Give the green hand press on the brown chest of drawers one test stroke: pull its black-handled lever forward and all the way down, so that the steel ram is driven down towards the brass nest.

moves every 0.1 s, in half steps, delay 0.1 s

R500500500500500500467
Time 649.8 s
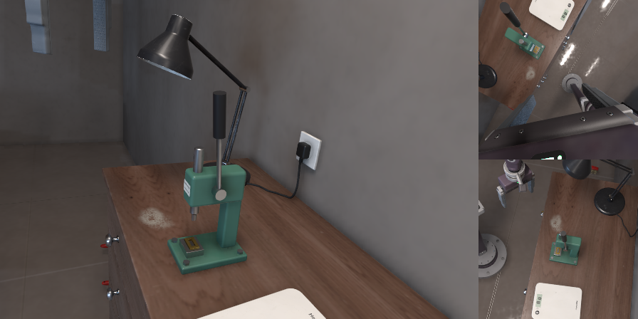C521 R441518390500600500467500405110e382462375

R506500501501496498500
R516500498501492494500
R524498495500486489500
R529498493501484487500
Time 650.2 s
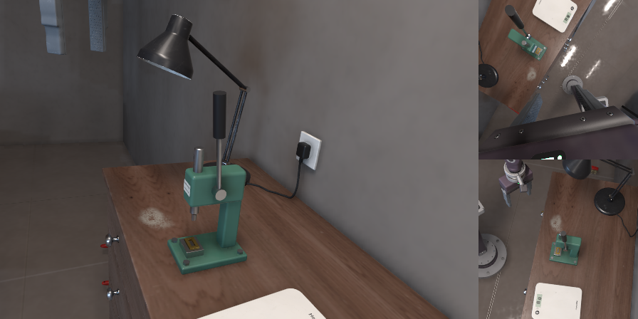C521 R443518390503600500471501404077e382462375

R536500494501482487500
R542500494500480485500
R544500493501478483500
R544500493501476483500
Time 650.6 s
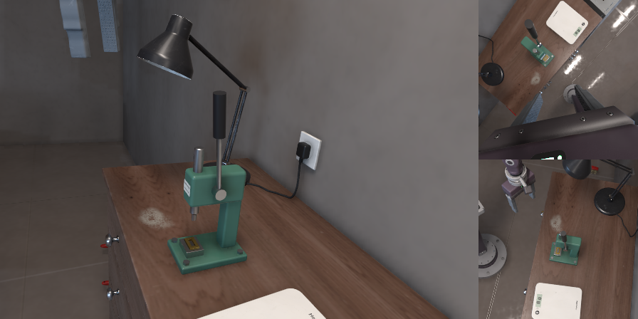C521 R451517389512599502485504401077e383462375

R545500491501474483500
R549500493500474480500
R548498495500476480500
R546496494500476480500
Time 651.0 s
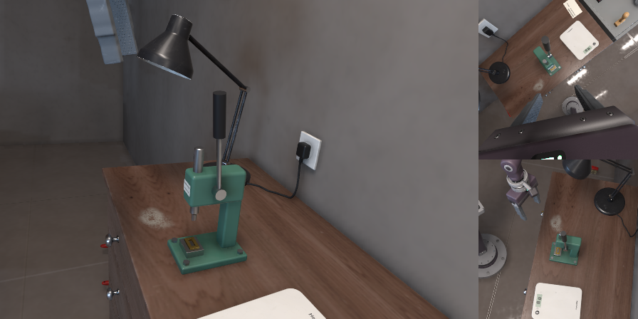C521 R461518387524597506505505400077e384462375

R546496494502474481500
R545498496502474481500
R545500496502476481500
R543502497501478483500
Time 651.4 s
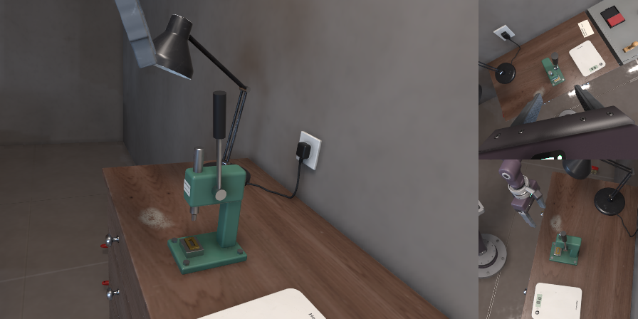C521 R471517386535593513524504403077e386463374

R541502496500480485500
R538500497500482485500
R533498499502484486500
R528498497501486487500
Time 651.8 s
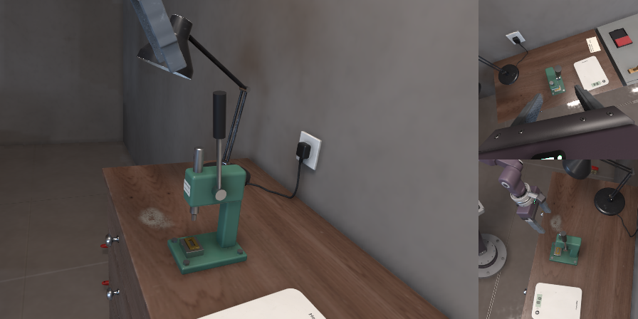C521 R479517385542589519538501408077e389463374

R519498497501490492500
hold
hold
hold
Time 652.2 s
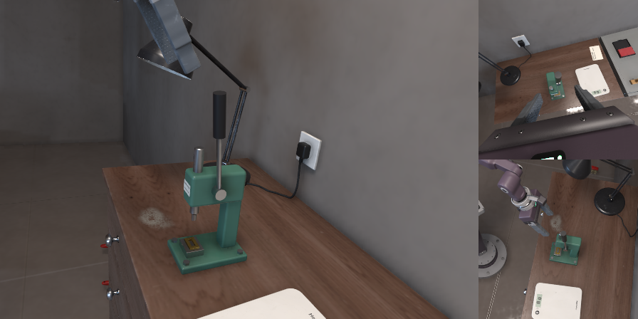C521 R483517385545586522544500410077e390464373

hold
R504506502498500504478
R509512504498498505500
R515518506499498508500
R515518505499500508500
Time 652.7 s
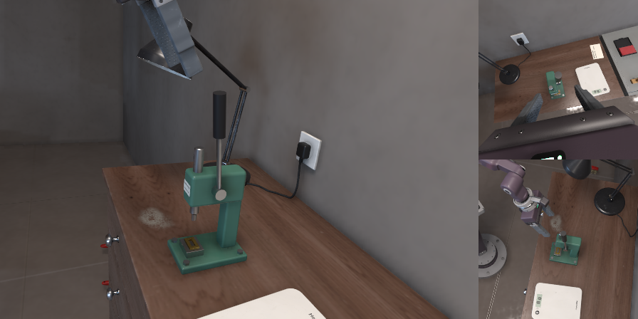C521 R484519386543588521544500410077e393464374

R516520507499500508500
R516522507498500510500
R516526507498500510500
R518526508498498510500
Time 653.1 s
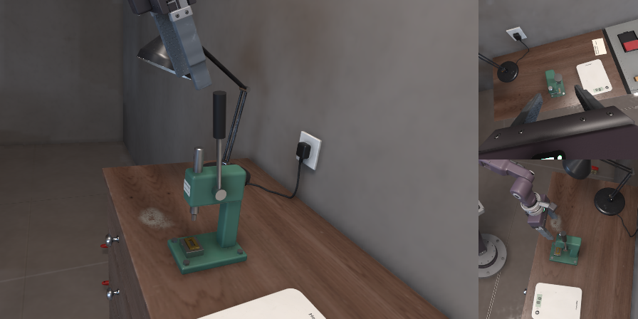C521 R487523387536591520544502410075e400467375

R520528509498498510500
R522528510497500512500
R522528510497500512500
R521526507497498512500
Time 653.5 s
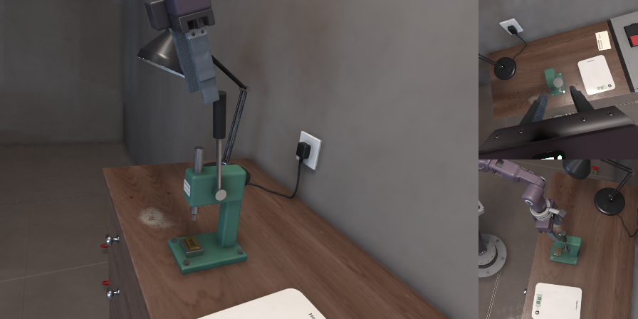C521 R491529389528594519544504411055e409471377

R522526505498500510500
R521524507498500510500
R518524508499500508500
R516522507499498508500
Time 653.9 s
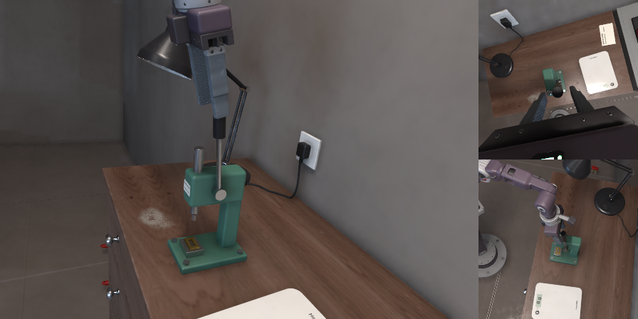C521 R496534390520596517545506411055e419477379

R513520506499500506500
R509516504499500506500
hold
R502502501
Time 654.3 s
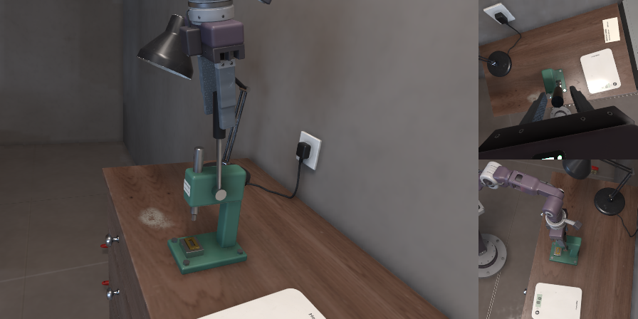C521 R498538391515597516544508411055e426482380

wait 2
R500500500500500500460
R500500500500500500460
R500500500500500500460
R500500500500500500460
R500500500500500500475
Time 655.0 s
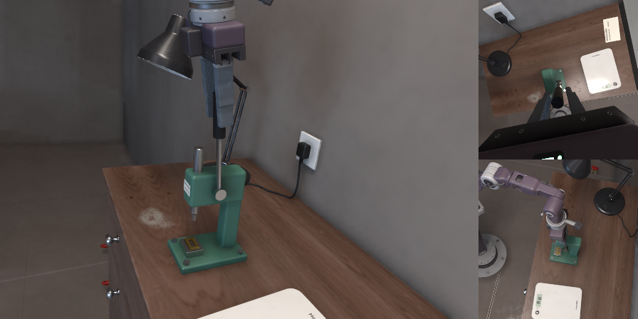C521 R498538391515597516545508411025e426483380

hold
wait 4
R499502497501500498500
R495502496502500496500
R494502493502500495500
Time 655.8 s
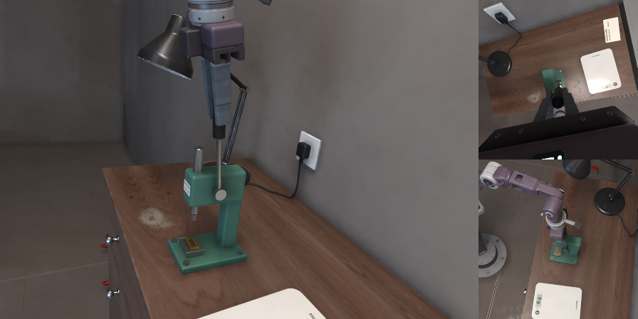C521 R498538391516597517545508411022e426482380

R492502492503500493500
R489502491504500491500
R487502490507500490500
R486502487507500490500
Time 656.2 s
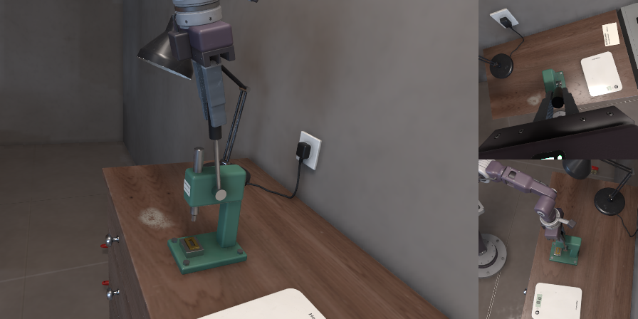C521 R496539391523595520545508411022e419477378

R484504486507500490500
R484504486507500490500
R483506488506500492500
R483506488506502492500
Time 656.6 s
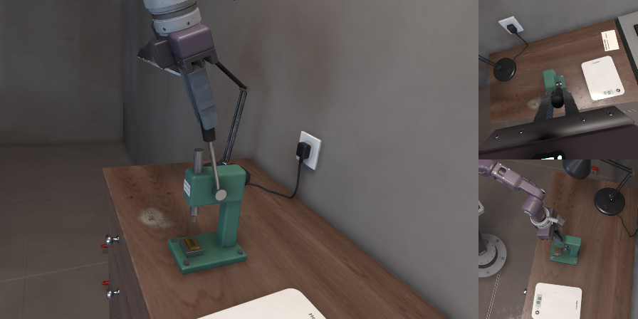C521 R493539389533591525547507412022e411471375

R481506488506502492500
R483506488506500492500
R483508488504500491500
R485508489506500492500
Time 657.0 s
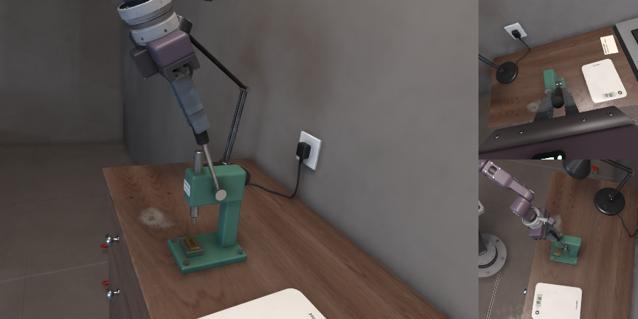C521 R490541388541587529547507412022e403468373

R487508490507500490500
R487508490506500492500
R489508491503500493500
R490508489502500495500
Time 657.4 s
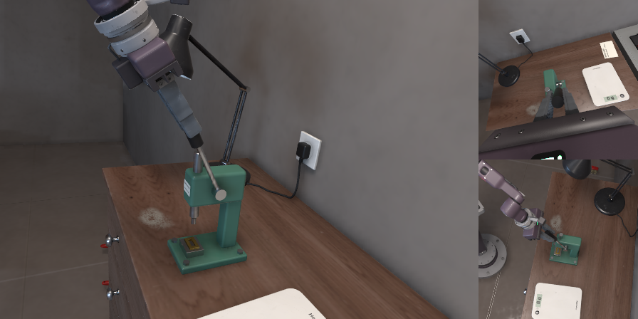C521 R487542386548581532547507412022e398466371

R491508490502500496500
hold
hold
hold
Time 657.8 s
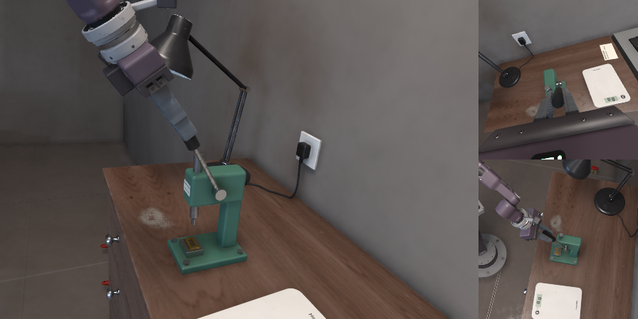C521 R486543386551579534548506412022e396465370

R499502493500502500500
R494504493502502496500
R494504493502502495500
R494504493502500495500
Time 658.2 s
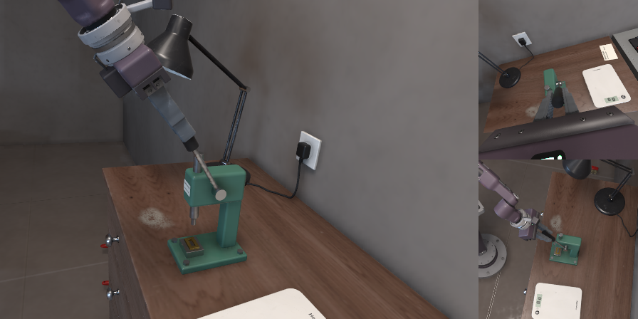C521 R485543385553577535548506412022e395465369

R494504493502500495500
R494504493502500495500
R492506492504500495500
R492506492504500495500
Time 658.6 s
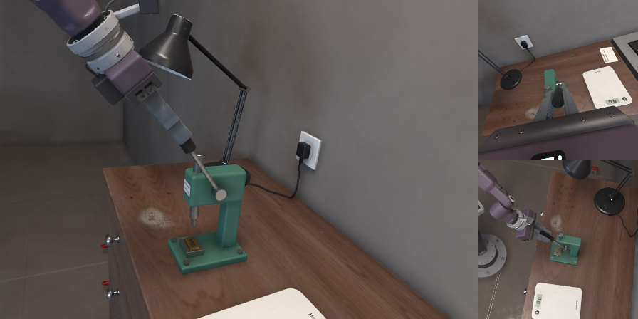C521 R484544385557574536548506413022e393464368

R492508492504500495500
R492506492502500495500
R492506494502500495500
R492506494503500497500
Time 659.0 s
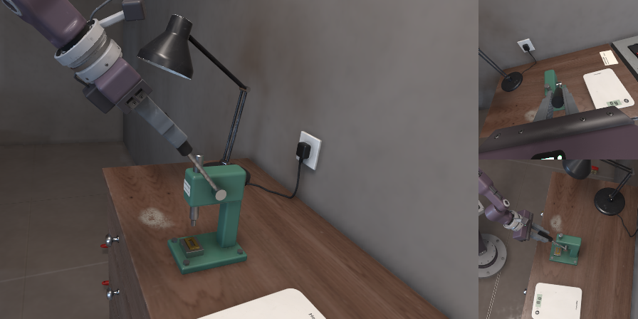C521 R482546384561569539549506413022e392464366

R492508494503500497500
R492508494504500495500
R492508494504500495500
R492508494503500497500
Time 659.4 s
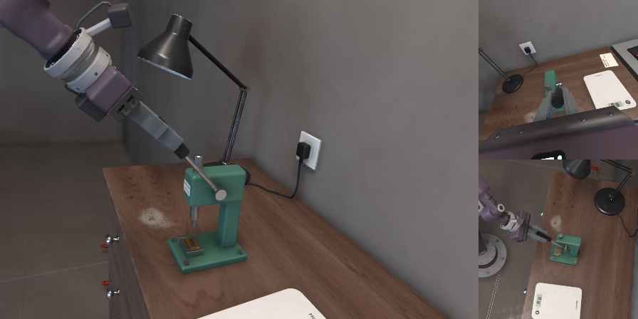C521 R481547383564565540549505413022e392464365

R492508494502500496500
R492510494502500495500
R490510493502500495500
R490508493504500495500
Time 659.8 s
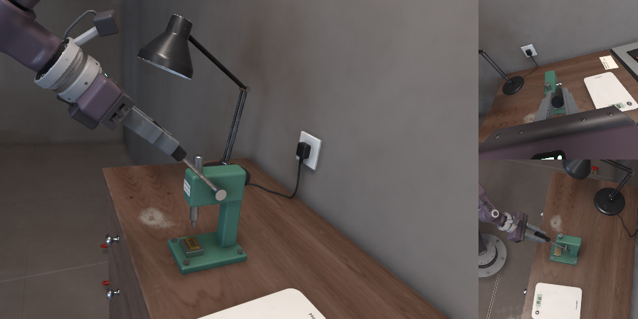C521 R480548383568561542549505413022e392464363

R492508494503500497500
R492508494503500497500
R492510494504500495500
R491510496502500495500
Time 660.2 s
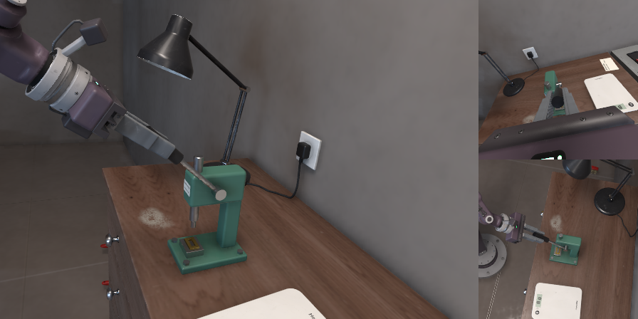C521 R478550382571556543549505413022e393465361

R491508496502500495500
R491508496502500495500
R491508496504500495500
R493508497504500495500
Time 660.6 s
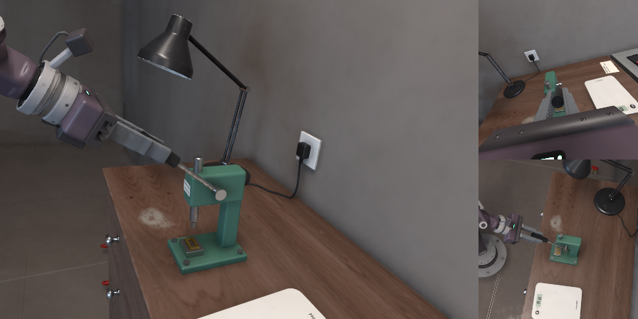C521 R477551381574551544549504413022e395466358

R492508499502500495500
R492508499502500495500
R492508499504500495500
R492508499504500495500
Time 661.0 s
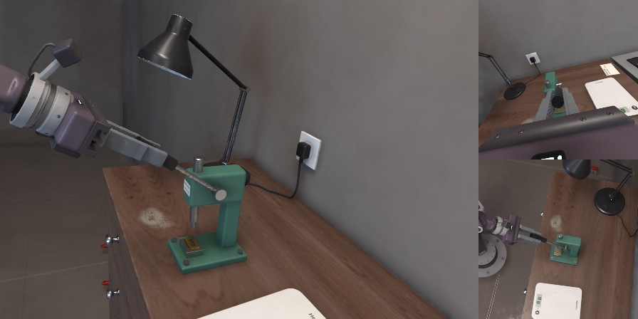C521 R476553381576546546550504413022e398467355

R494510499502498495500
R495510498502498495500
R495510498503500497500
R495510498503500497500
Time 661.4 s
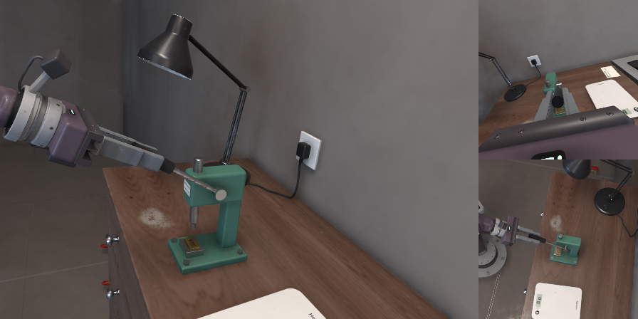C521 R475554380578541547550503413022e401469351

R496508498503500497500
hold
hold
hold
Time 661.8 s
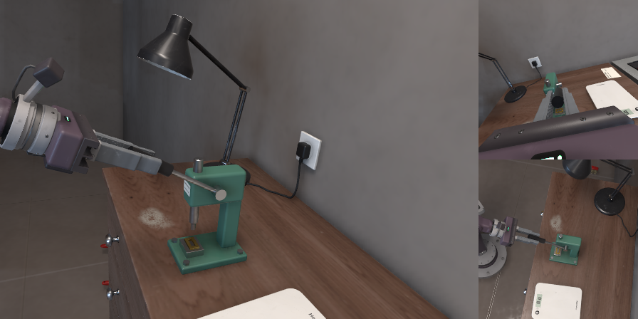C521 R475555380579538547550504413022e404471348

R498504499
R499508497
R497512497
R497514497497500501500
R497516497
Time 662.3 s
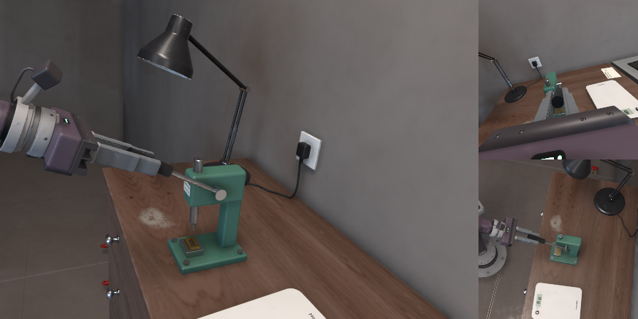C521 R474556380580537548550504413022e405472347

R495516496
R497516497
R497514497
R499514497
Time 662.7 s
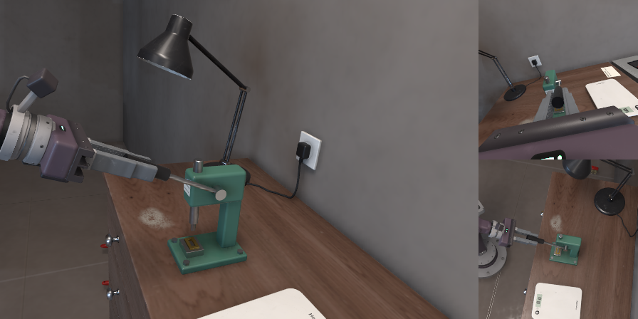C521 R473558379580537548550503414022e407474345

R499514497
R499514497497500503500
R497514497
R497514497
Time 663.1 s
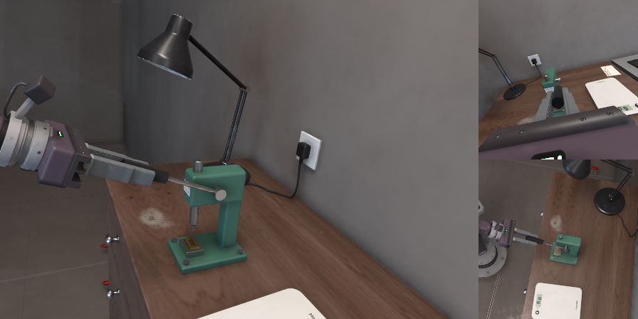C521 R472560379580537548550503414022e409475344

R497516497
R497516497e513506501
R497516497e515504511
R497514497497500503500e518504519
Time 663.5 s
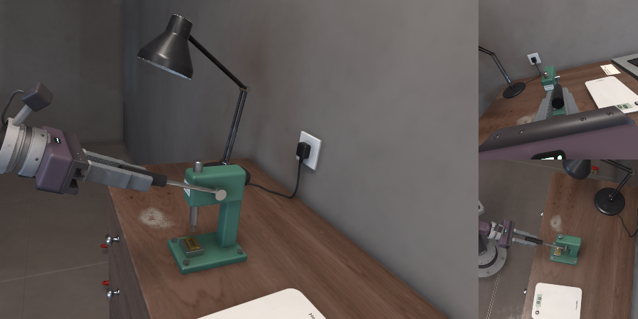C521 R472563379580537548550502414022e412477343

R497514497e519504521
R497514497e523506521
R497516497e525508522
R497516497e524510524
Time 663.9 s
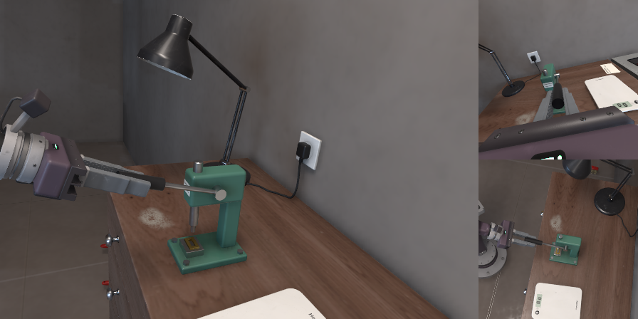C521 R471565378580537548551502414022e416479346

R499516497497500503500e524510526
R499514497e524510524
R499516497e523510523
R500516500e523512523
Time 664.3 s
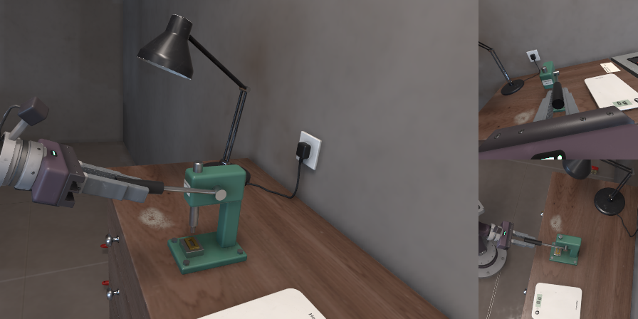C521 R470567378580537547551501414022e422481350

R500516500e523512523
R502514501e521514522
R502516501e522514520
R503516499e522514520
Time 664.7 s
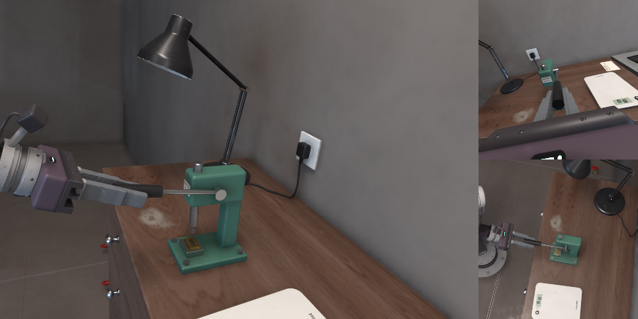C521 R470570378580538547551501414022e427485353

R502516501497500501500e521516522
R504514502e520516524
R504516502e520516524
R504516502e518516523
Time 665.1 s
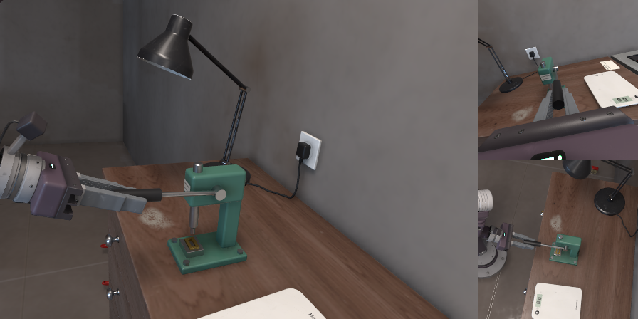C521 R470572378580537547551500414022e431489356

R504518502e518516523
R504516502e516516522
R504516502497500503500e516516522
R504516502e516516522
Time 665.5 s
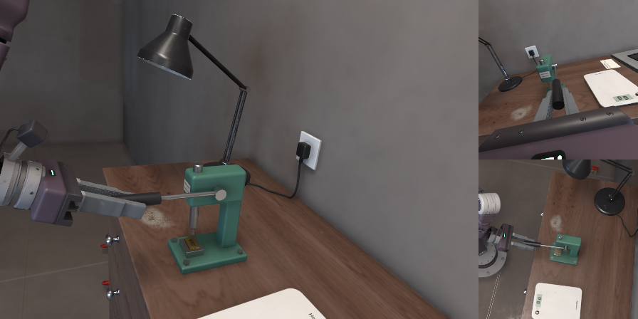C521 R470574378580537547551500414022e436493359

R504516502e517520521
R504516502e518520519
R505516502e516520518
R505514502e511514516
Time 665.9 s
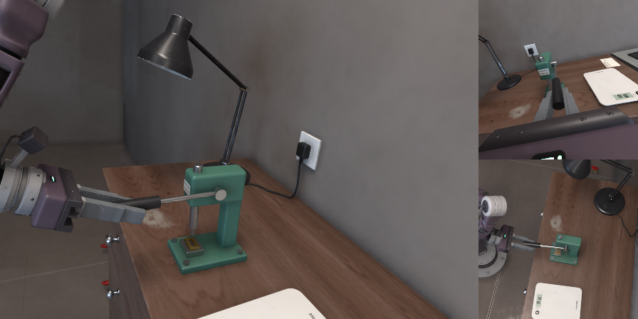C521 R470577378580538547551500414022e439497362

R505508504497500501500
hold
hold
hold
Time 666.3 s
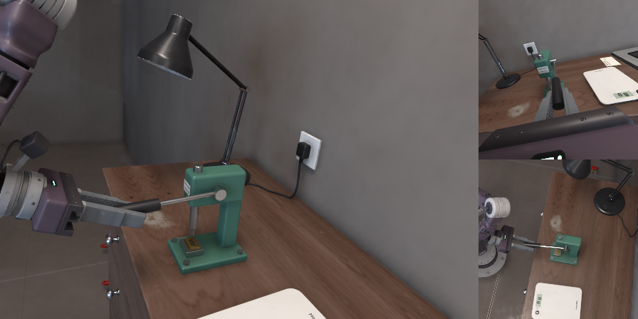C521 R470579378580538547551499414022e441500364

R504504502
R504508502
R504512502
R504514502498500504500e509510515
R504514502e508512521
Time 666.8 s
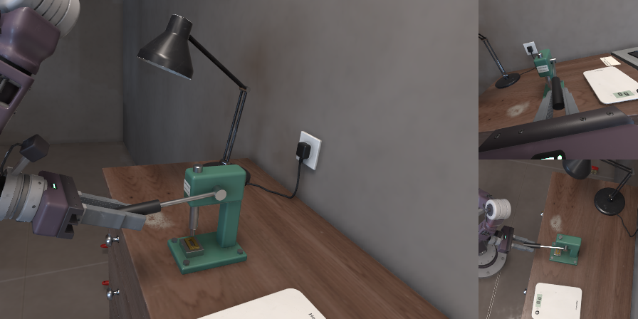C521 R470580378580538547551499414022e442501363

R504516502497500503500e509512519
R502514501e508512512
R502514501e506510511
R503514499498500504500
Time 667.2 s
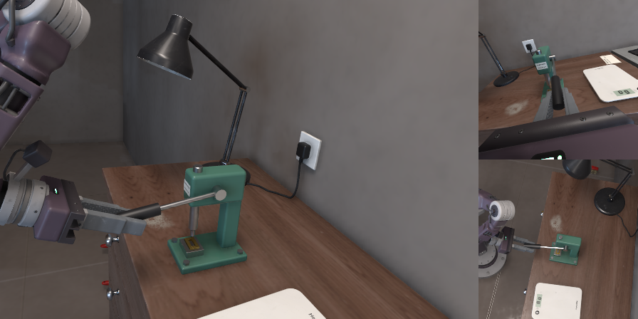C521 R470582378580539546551498414022e444504366

R503514499
R503516499497500503500
R504516500
R504514500497500503500
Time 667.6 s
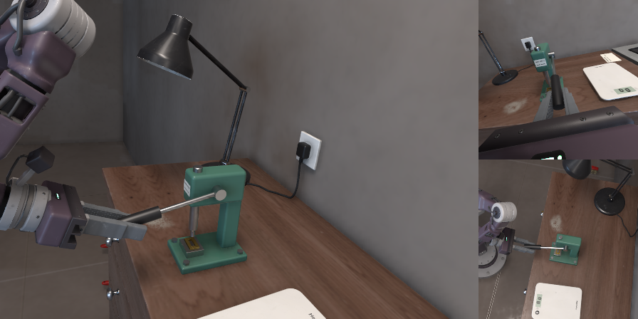C521 R470585378579540546551498414022e446507366

R504514500
R506514501
R506514501498500504500
R506512501
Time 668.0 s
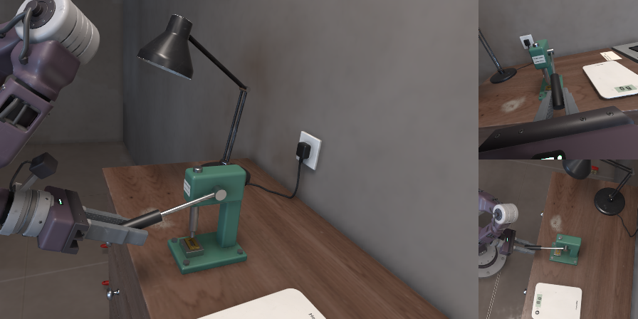C521 R471587378579541545551498414022e447509367

R508512501497500503500
R508512501
R510512502
R509512504
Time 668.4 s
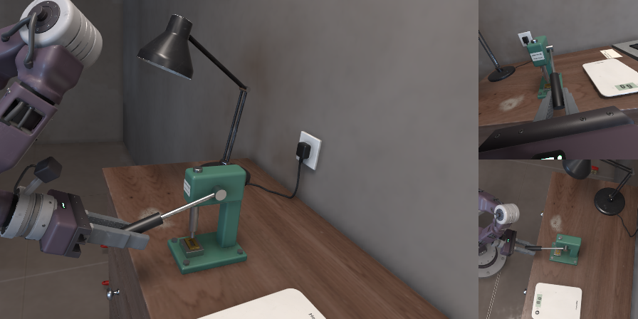C521 R471590378579543545550497414022e447510368

R509512504497500501500
R509510504497500503500
R502500501500500500500
hold
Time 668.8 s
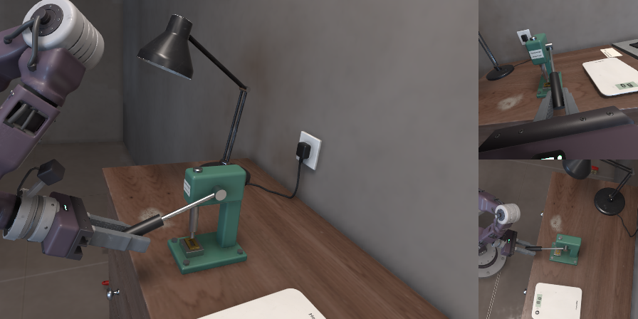C521 R472591378578544544550497414022e448511369

hold
R504500502500500500500
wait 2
R505500502499500502500
hold
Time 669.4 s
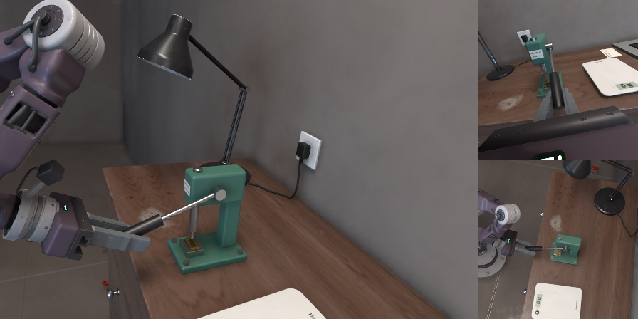C521 R472591378579543544550497414022e448511368

R505502502
R505504502
R505504502
R508504501
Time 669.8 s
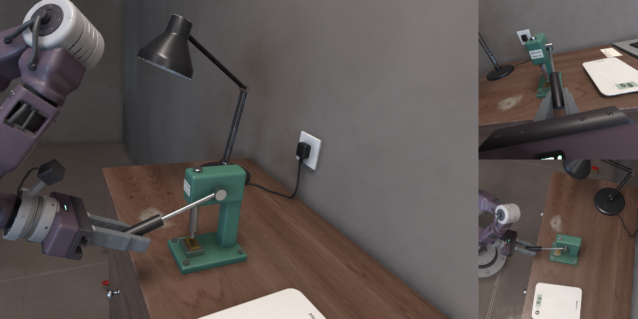C521 R472591378578544544550497414022e448511369

hold
hold
R506502501
R504500500
R504498500
R503498499
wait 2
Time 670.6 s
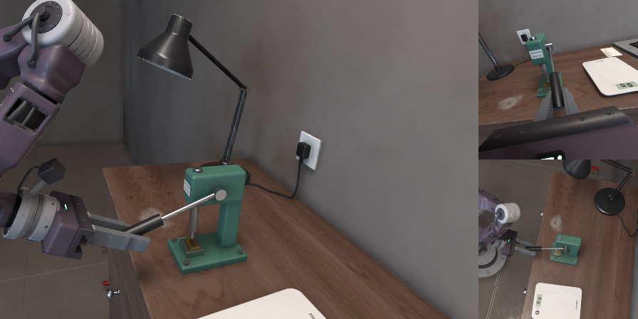C521 R471591378578544544550497414022e447510369

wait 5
R503496499
hold
hold
hold
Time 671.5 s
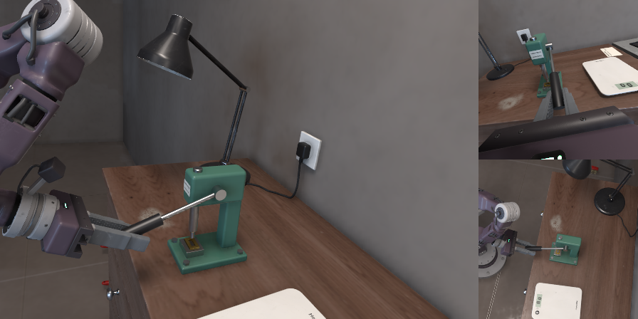C521 R471590378578545544550497414022e447509369

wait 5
R502496501
R500492500500500500500
R498490499499500502500
R498488499499500502500
R496486498498500504500
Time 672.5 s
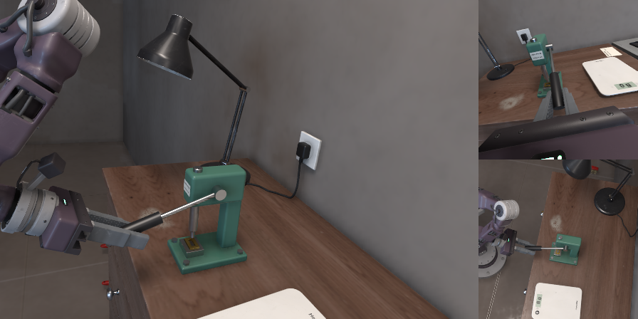C521 R471589378577546544550497414022e446507370

R496484498498500504500
R496484498498500504500
R496486498498500504500
R496490498
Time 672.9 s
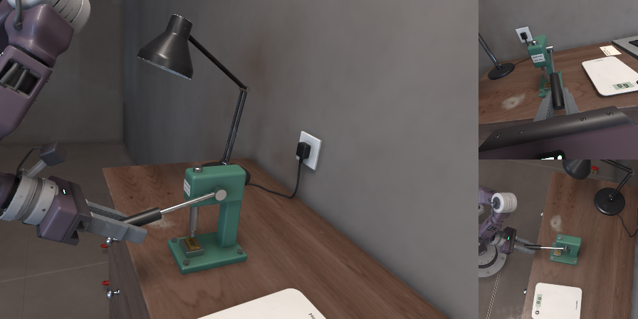C521 R470586378575550543551498414022e442501372

R498494499500500500500
hold
hold
hold
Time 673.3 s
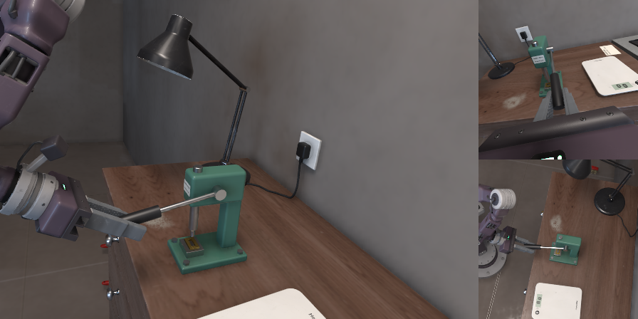C521 R470585378575551543551498414022e440498373

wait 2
R498494499499500502500
R496488498
R496486498499500502500
R496484498499500502500
R496484498498500504500
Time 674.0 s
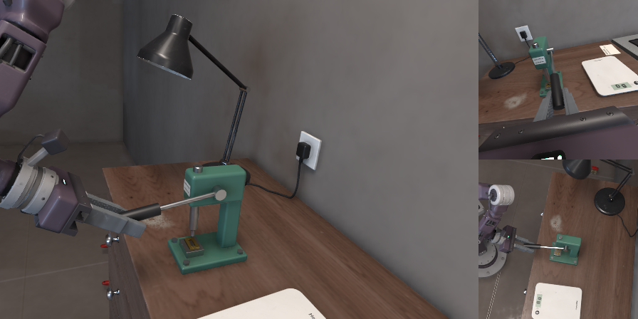C521 R469583377574553542551498414022e437494374

R496484498498500504500
R496484500498500504500
R496482500498500504500
R497482501500500504500
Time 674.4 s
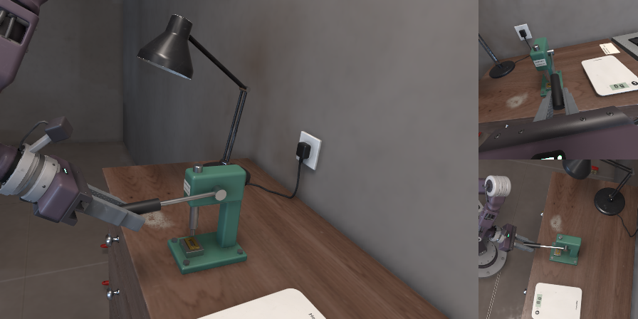C521 R469580377571557541551499414022e432488377

R497482501500500504500
R497482501498500504500
R497480501498500504500
R499478502498500504500
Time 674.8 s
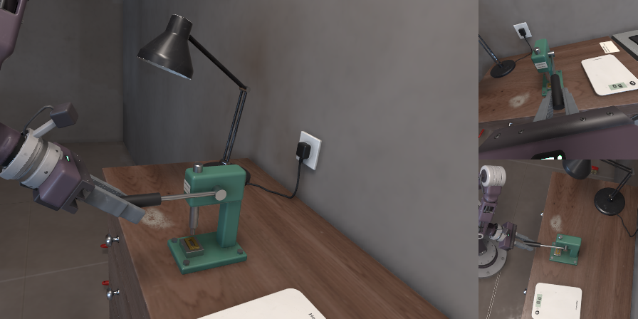C521 R469576377569561540551500414022e425482379

R499476502498500504500
R498476504498500504500e466478513
R500478504500500504500
R498478504499500506500
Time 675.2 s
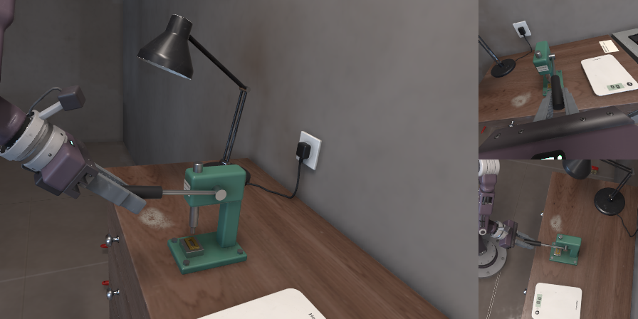C521 R469572377566565539551500414022e417476382

R499478502498500505500
R499480502498500504500
R501478503498500504500
R501476503499500506500
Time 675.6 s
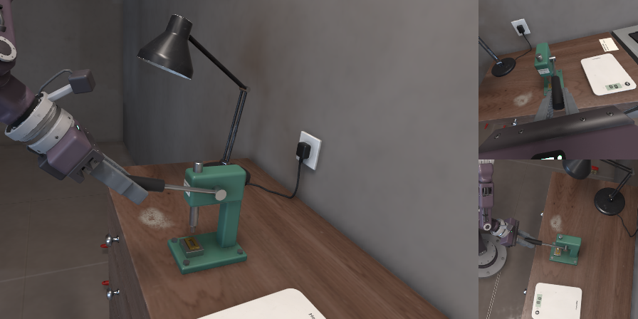C521 R470568378562569538551501414022e410472384

R501476503499500506500
R503476503498500504500
R504476502498500504500
R505476504498500504500
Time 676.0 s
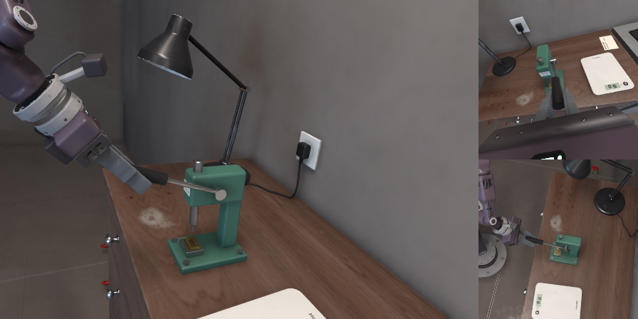C521 R471563378558573536550502414022e404470385

R505476504498500505500e476490496
R504476506499500506500e476490494
R506476507500500504500e479490493
R507476505498500504500e483492495
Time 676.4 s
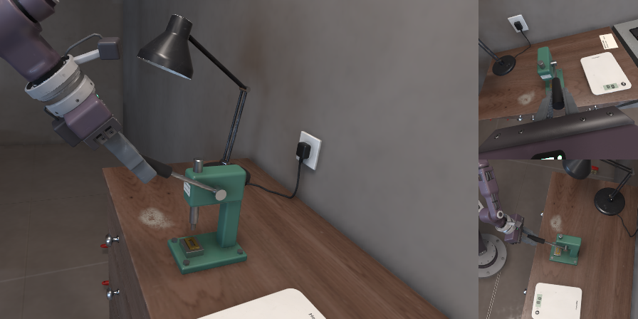C521 R472559379554577534550503414022e400468386

R508476506498500504500e486494498
R508476506498500505500e489496500
R510476507499500506500e490496498
R510478507500500504500
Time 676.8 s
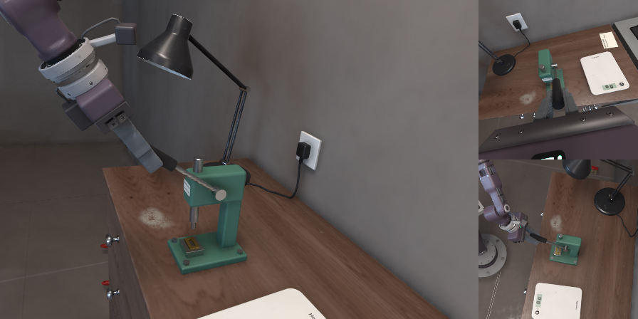C521 R474555380549581532550504413022e398467386

R509478508498500504500
R509478508498500504500e496498500
R509478508498500504500e497498497
R511480509498502504500e499500497
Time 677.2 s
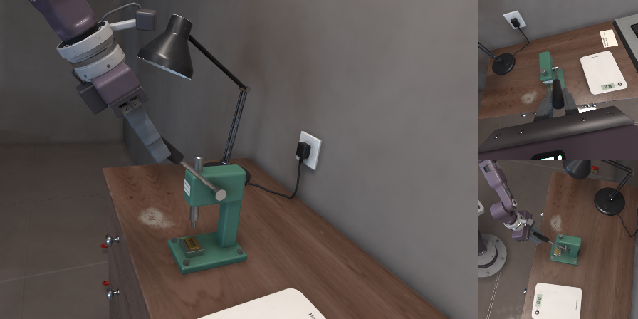C521 R477551381544585530549505413022e398468388

R509480508499502506500e501502503
R511480509498502504500e504502502
R511480509498500504500e502502501
R511480509498500504500e504502500
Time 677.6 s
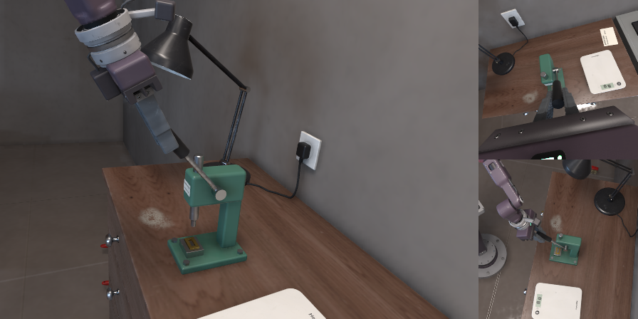C521 R479548382540587528549506413022e400469388

R511480509498502504500e506502501
R513480510498502504500e509504500
R514480508498500504500e511504500
R513482510498500504500e509504500
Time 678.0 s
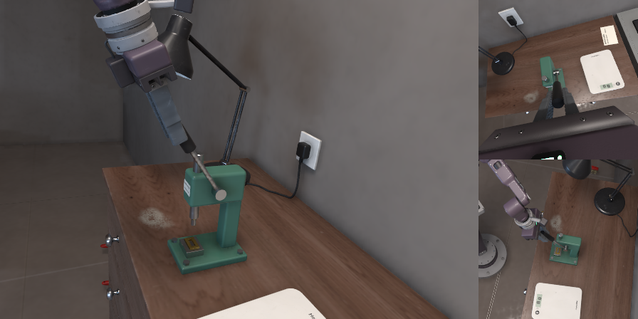C521 R482545384535590526548506412022e403470389

R511484509498502504500e509504500
R513486510498502504500e512506499
R515486511498500504500e513506499
R515488511498500504500
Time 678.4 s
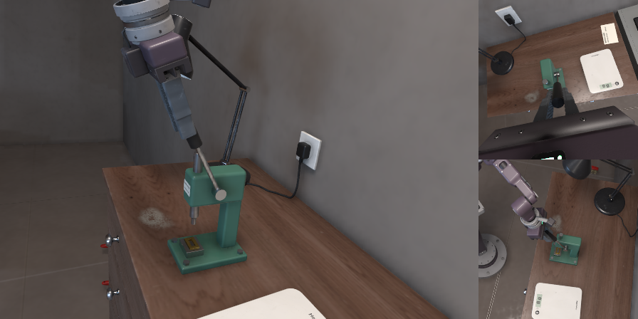C521 R485543385531592524547507412022e407472390

R516488509499500502500
R516490509499500502500
R516490509499500502500
R516490509499500502500
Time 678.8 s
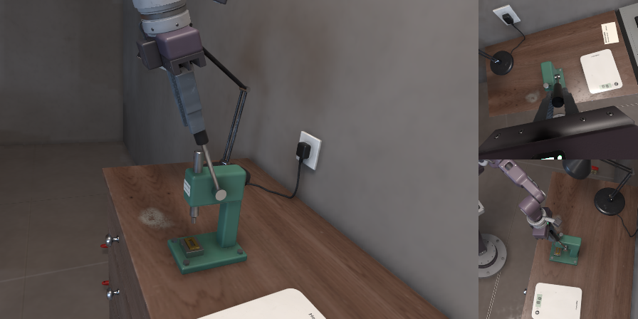C521 R489541387527594522547507412022e412475390

R516490509499502502500
R514492508499502502500
R513492506499500502500
R513494506499500502500
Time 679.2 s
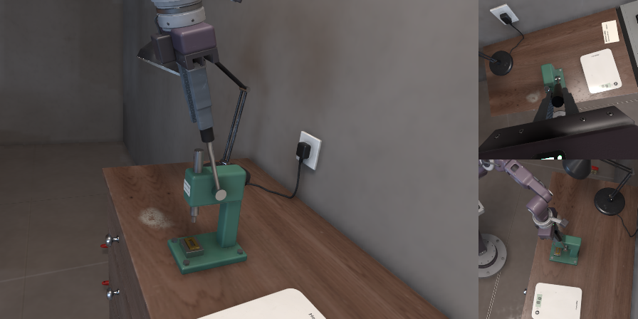C521 R492539388523595520546508411022e417478391

R515494506499500502500
R513494506499500502500
R513496506
R509496504500500500500
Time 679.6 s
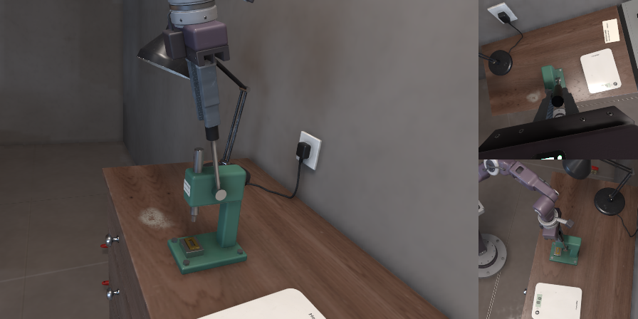C521 R494539390520596518546508411022e421481391

hold
hold
hold
hold
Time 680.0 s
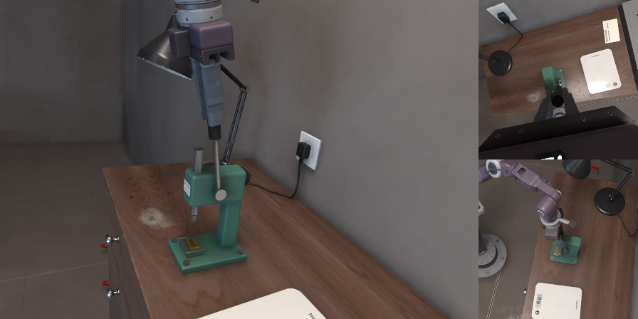C521 R495538390519597518546508411022e423483391

hold
R500496500
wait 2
R502496501
R504494502
R505494502
R504496502500502500500
R505494502
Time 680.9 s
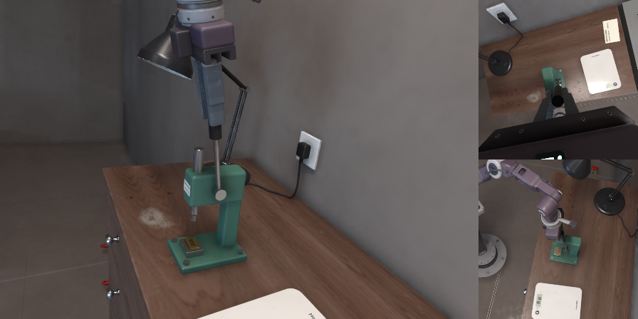C521 R496538390518597518546508411022e424483391

hold
R505496502500500500500
R505496502
hold
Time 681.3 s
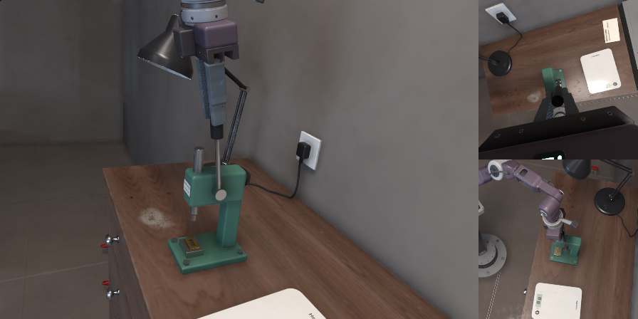C521 R496538391517597517545508411022e425485391

hold
hold
R502496501501500498540
R502496501501500498540
R500496500501500498540
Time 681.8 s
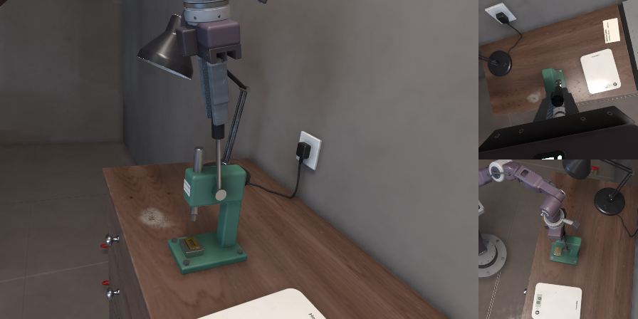C521 R497538391517597517545508411022e426485391

R500496500501500498540
R500496500501500498540
R500500500500500500534
hold
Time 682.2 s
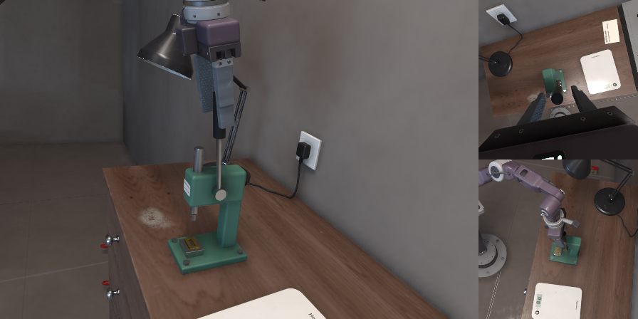C521 R497537391518597517545508411062e426485391

R500502500
hold
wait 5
R500502500
hold
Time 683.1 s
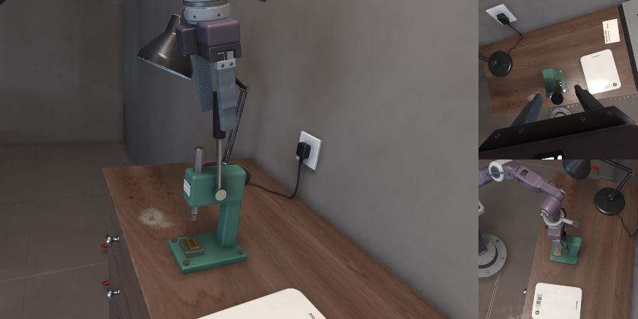C521 R497537391517597517545508411077e426485391

hold
hold
R490492498501500498533
R483486495499500497500
R480478491
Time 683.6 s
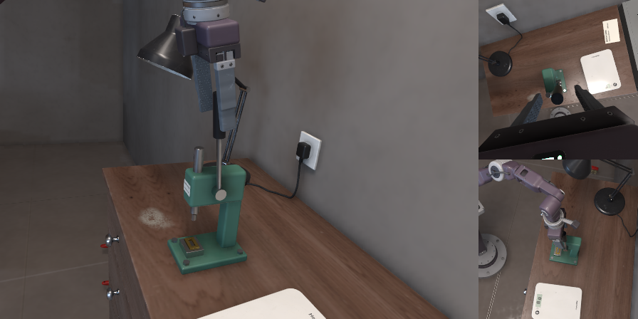C521 R496537391518597517545508411077e425484391

R477474492498500499500
R474472491496502498500
R474470491
R472466490496500498500
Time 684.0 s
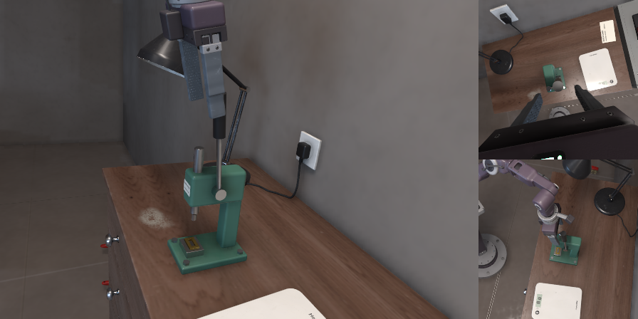C521 R491532389520597516545506411077e419480391

R471464487497500497500
R470466489
R472468490498500499500
R472466490498500499500
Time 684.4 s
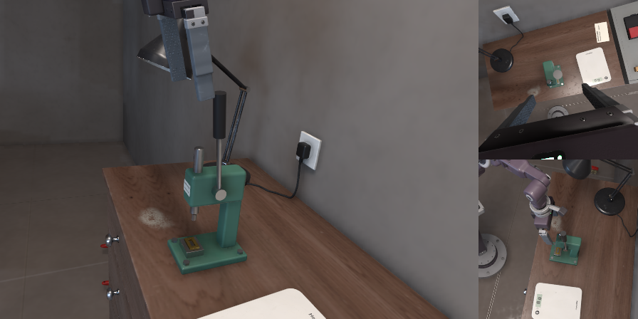C521 R485525387522597514545503411110e412475390

R472466490496502498500
R474470491
R477476492498500499500
R482478492499500497500
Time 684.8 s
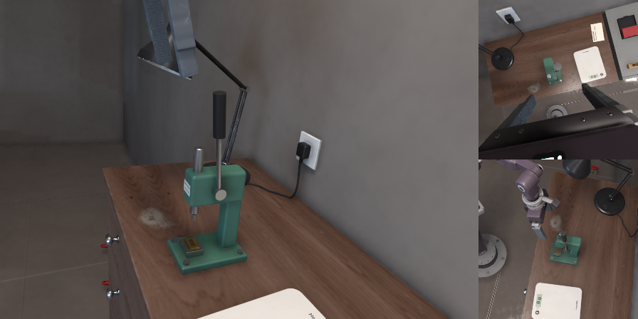C521 R480518385523597512544501410110e406471389

R485482495
R491490496
R496498498
hold
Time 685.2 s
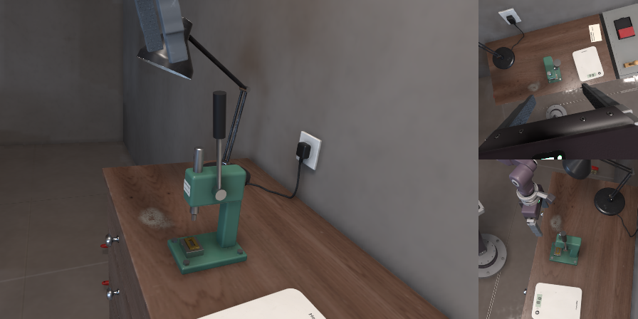C521 R476514384524596512544500410110e403469387

hold
hold
hold
hold
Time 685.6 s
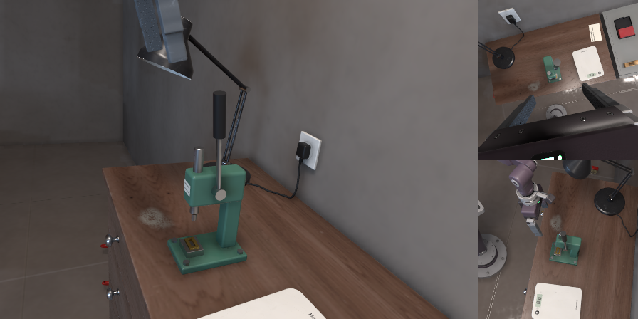C521 R476514384524596512544500410110e403469387

hold
hold
hold
hold
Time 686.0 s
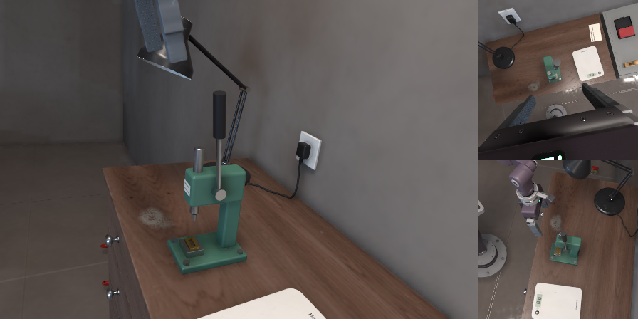C521 R476514384524596512544500410110e403469387

done
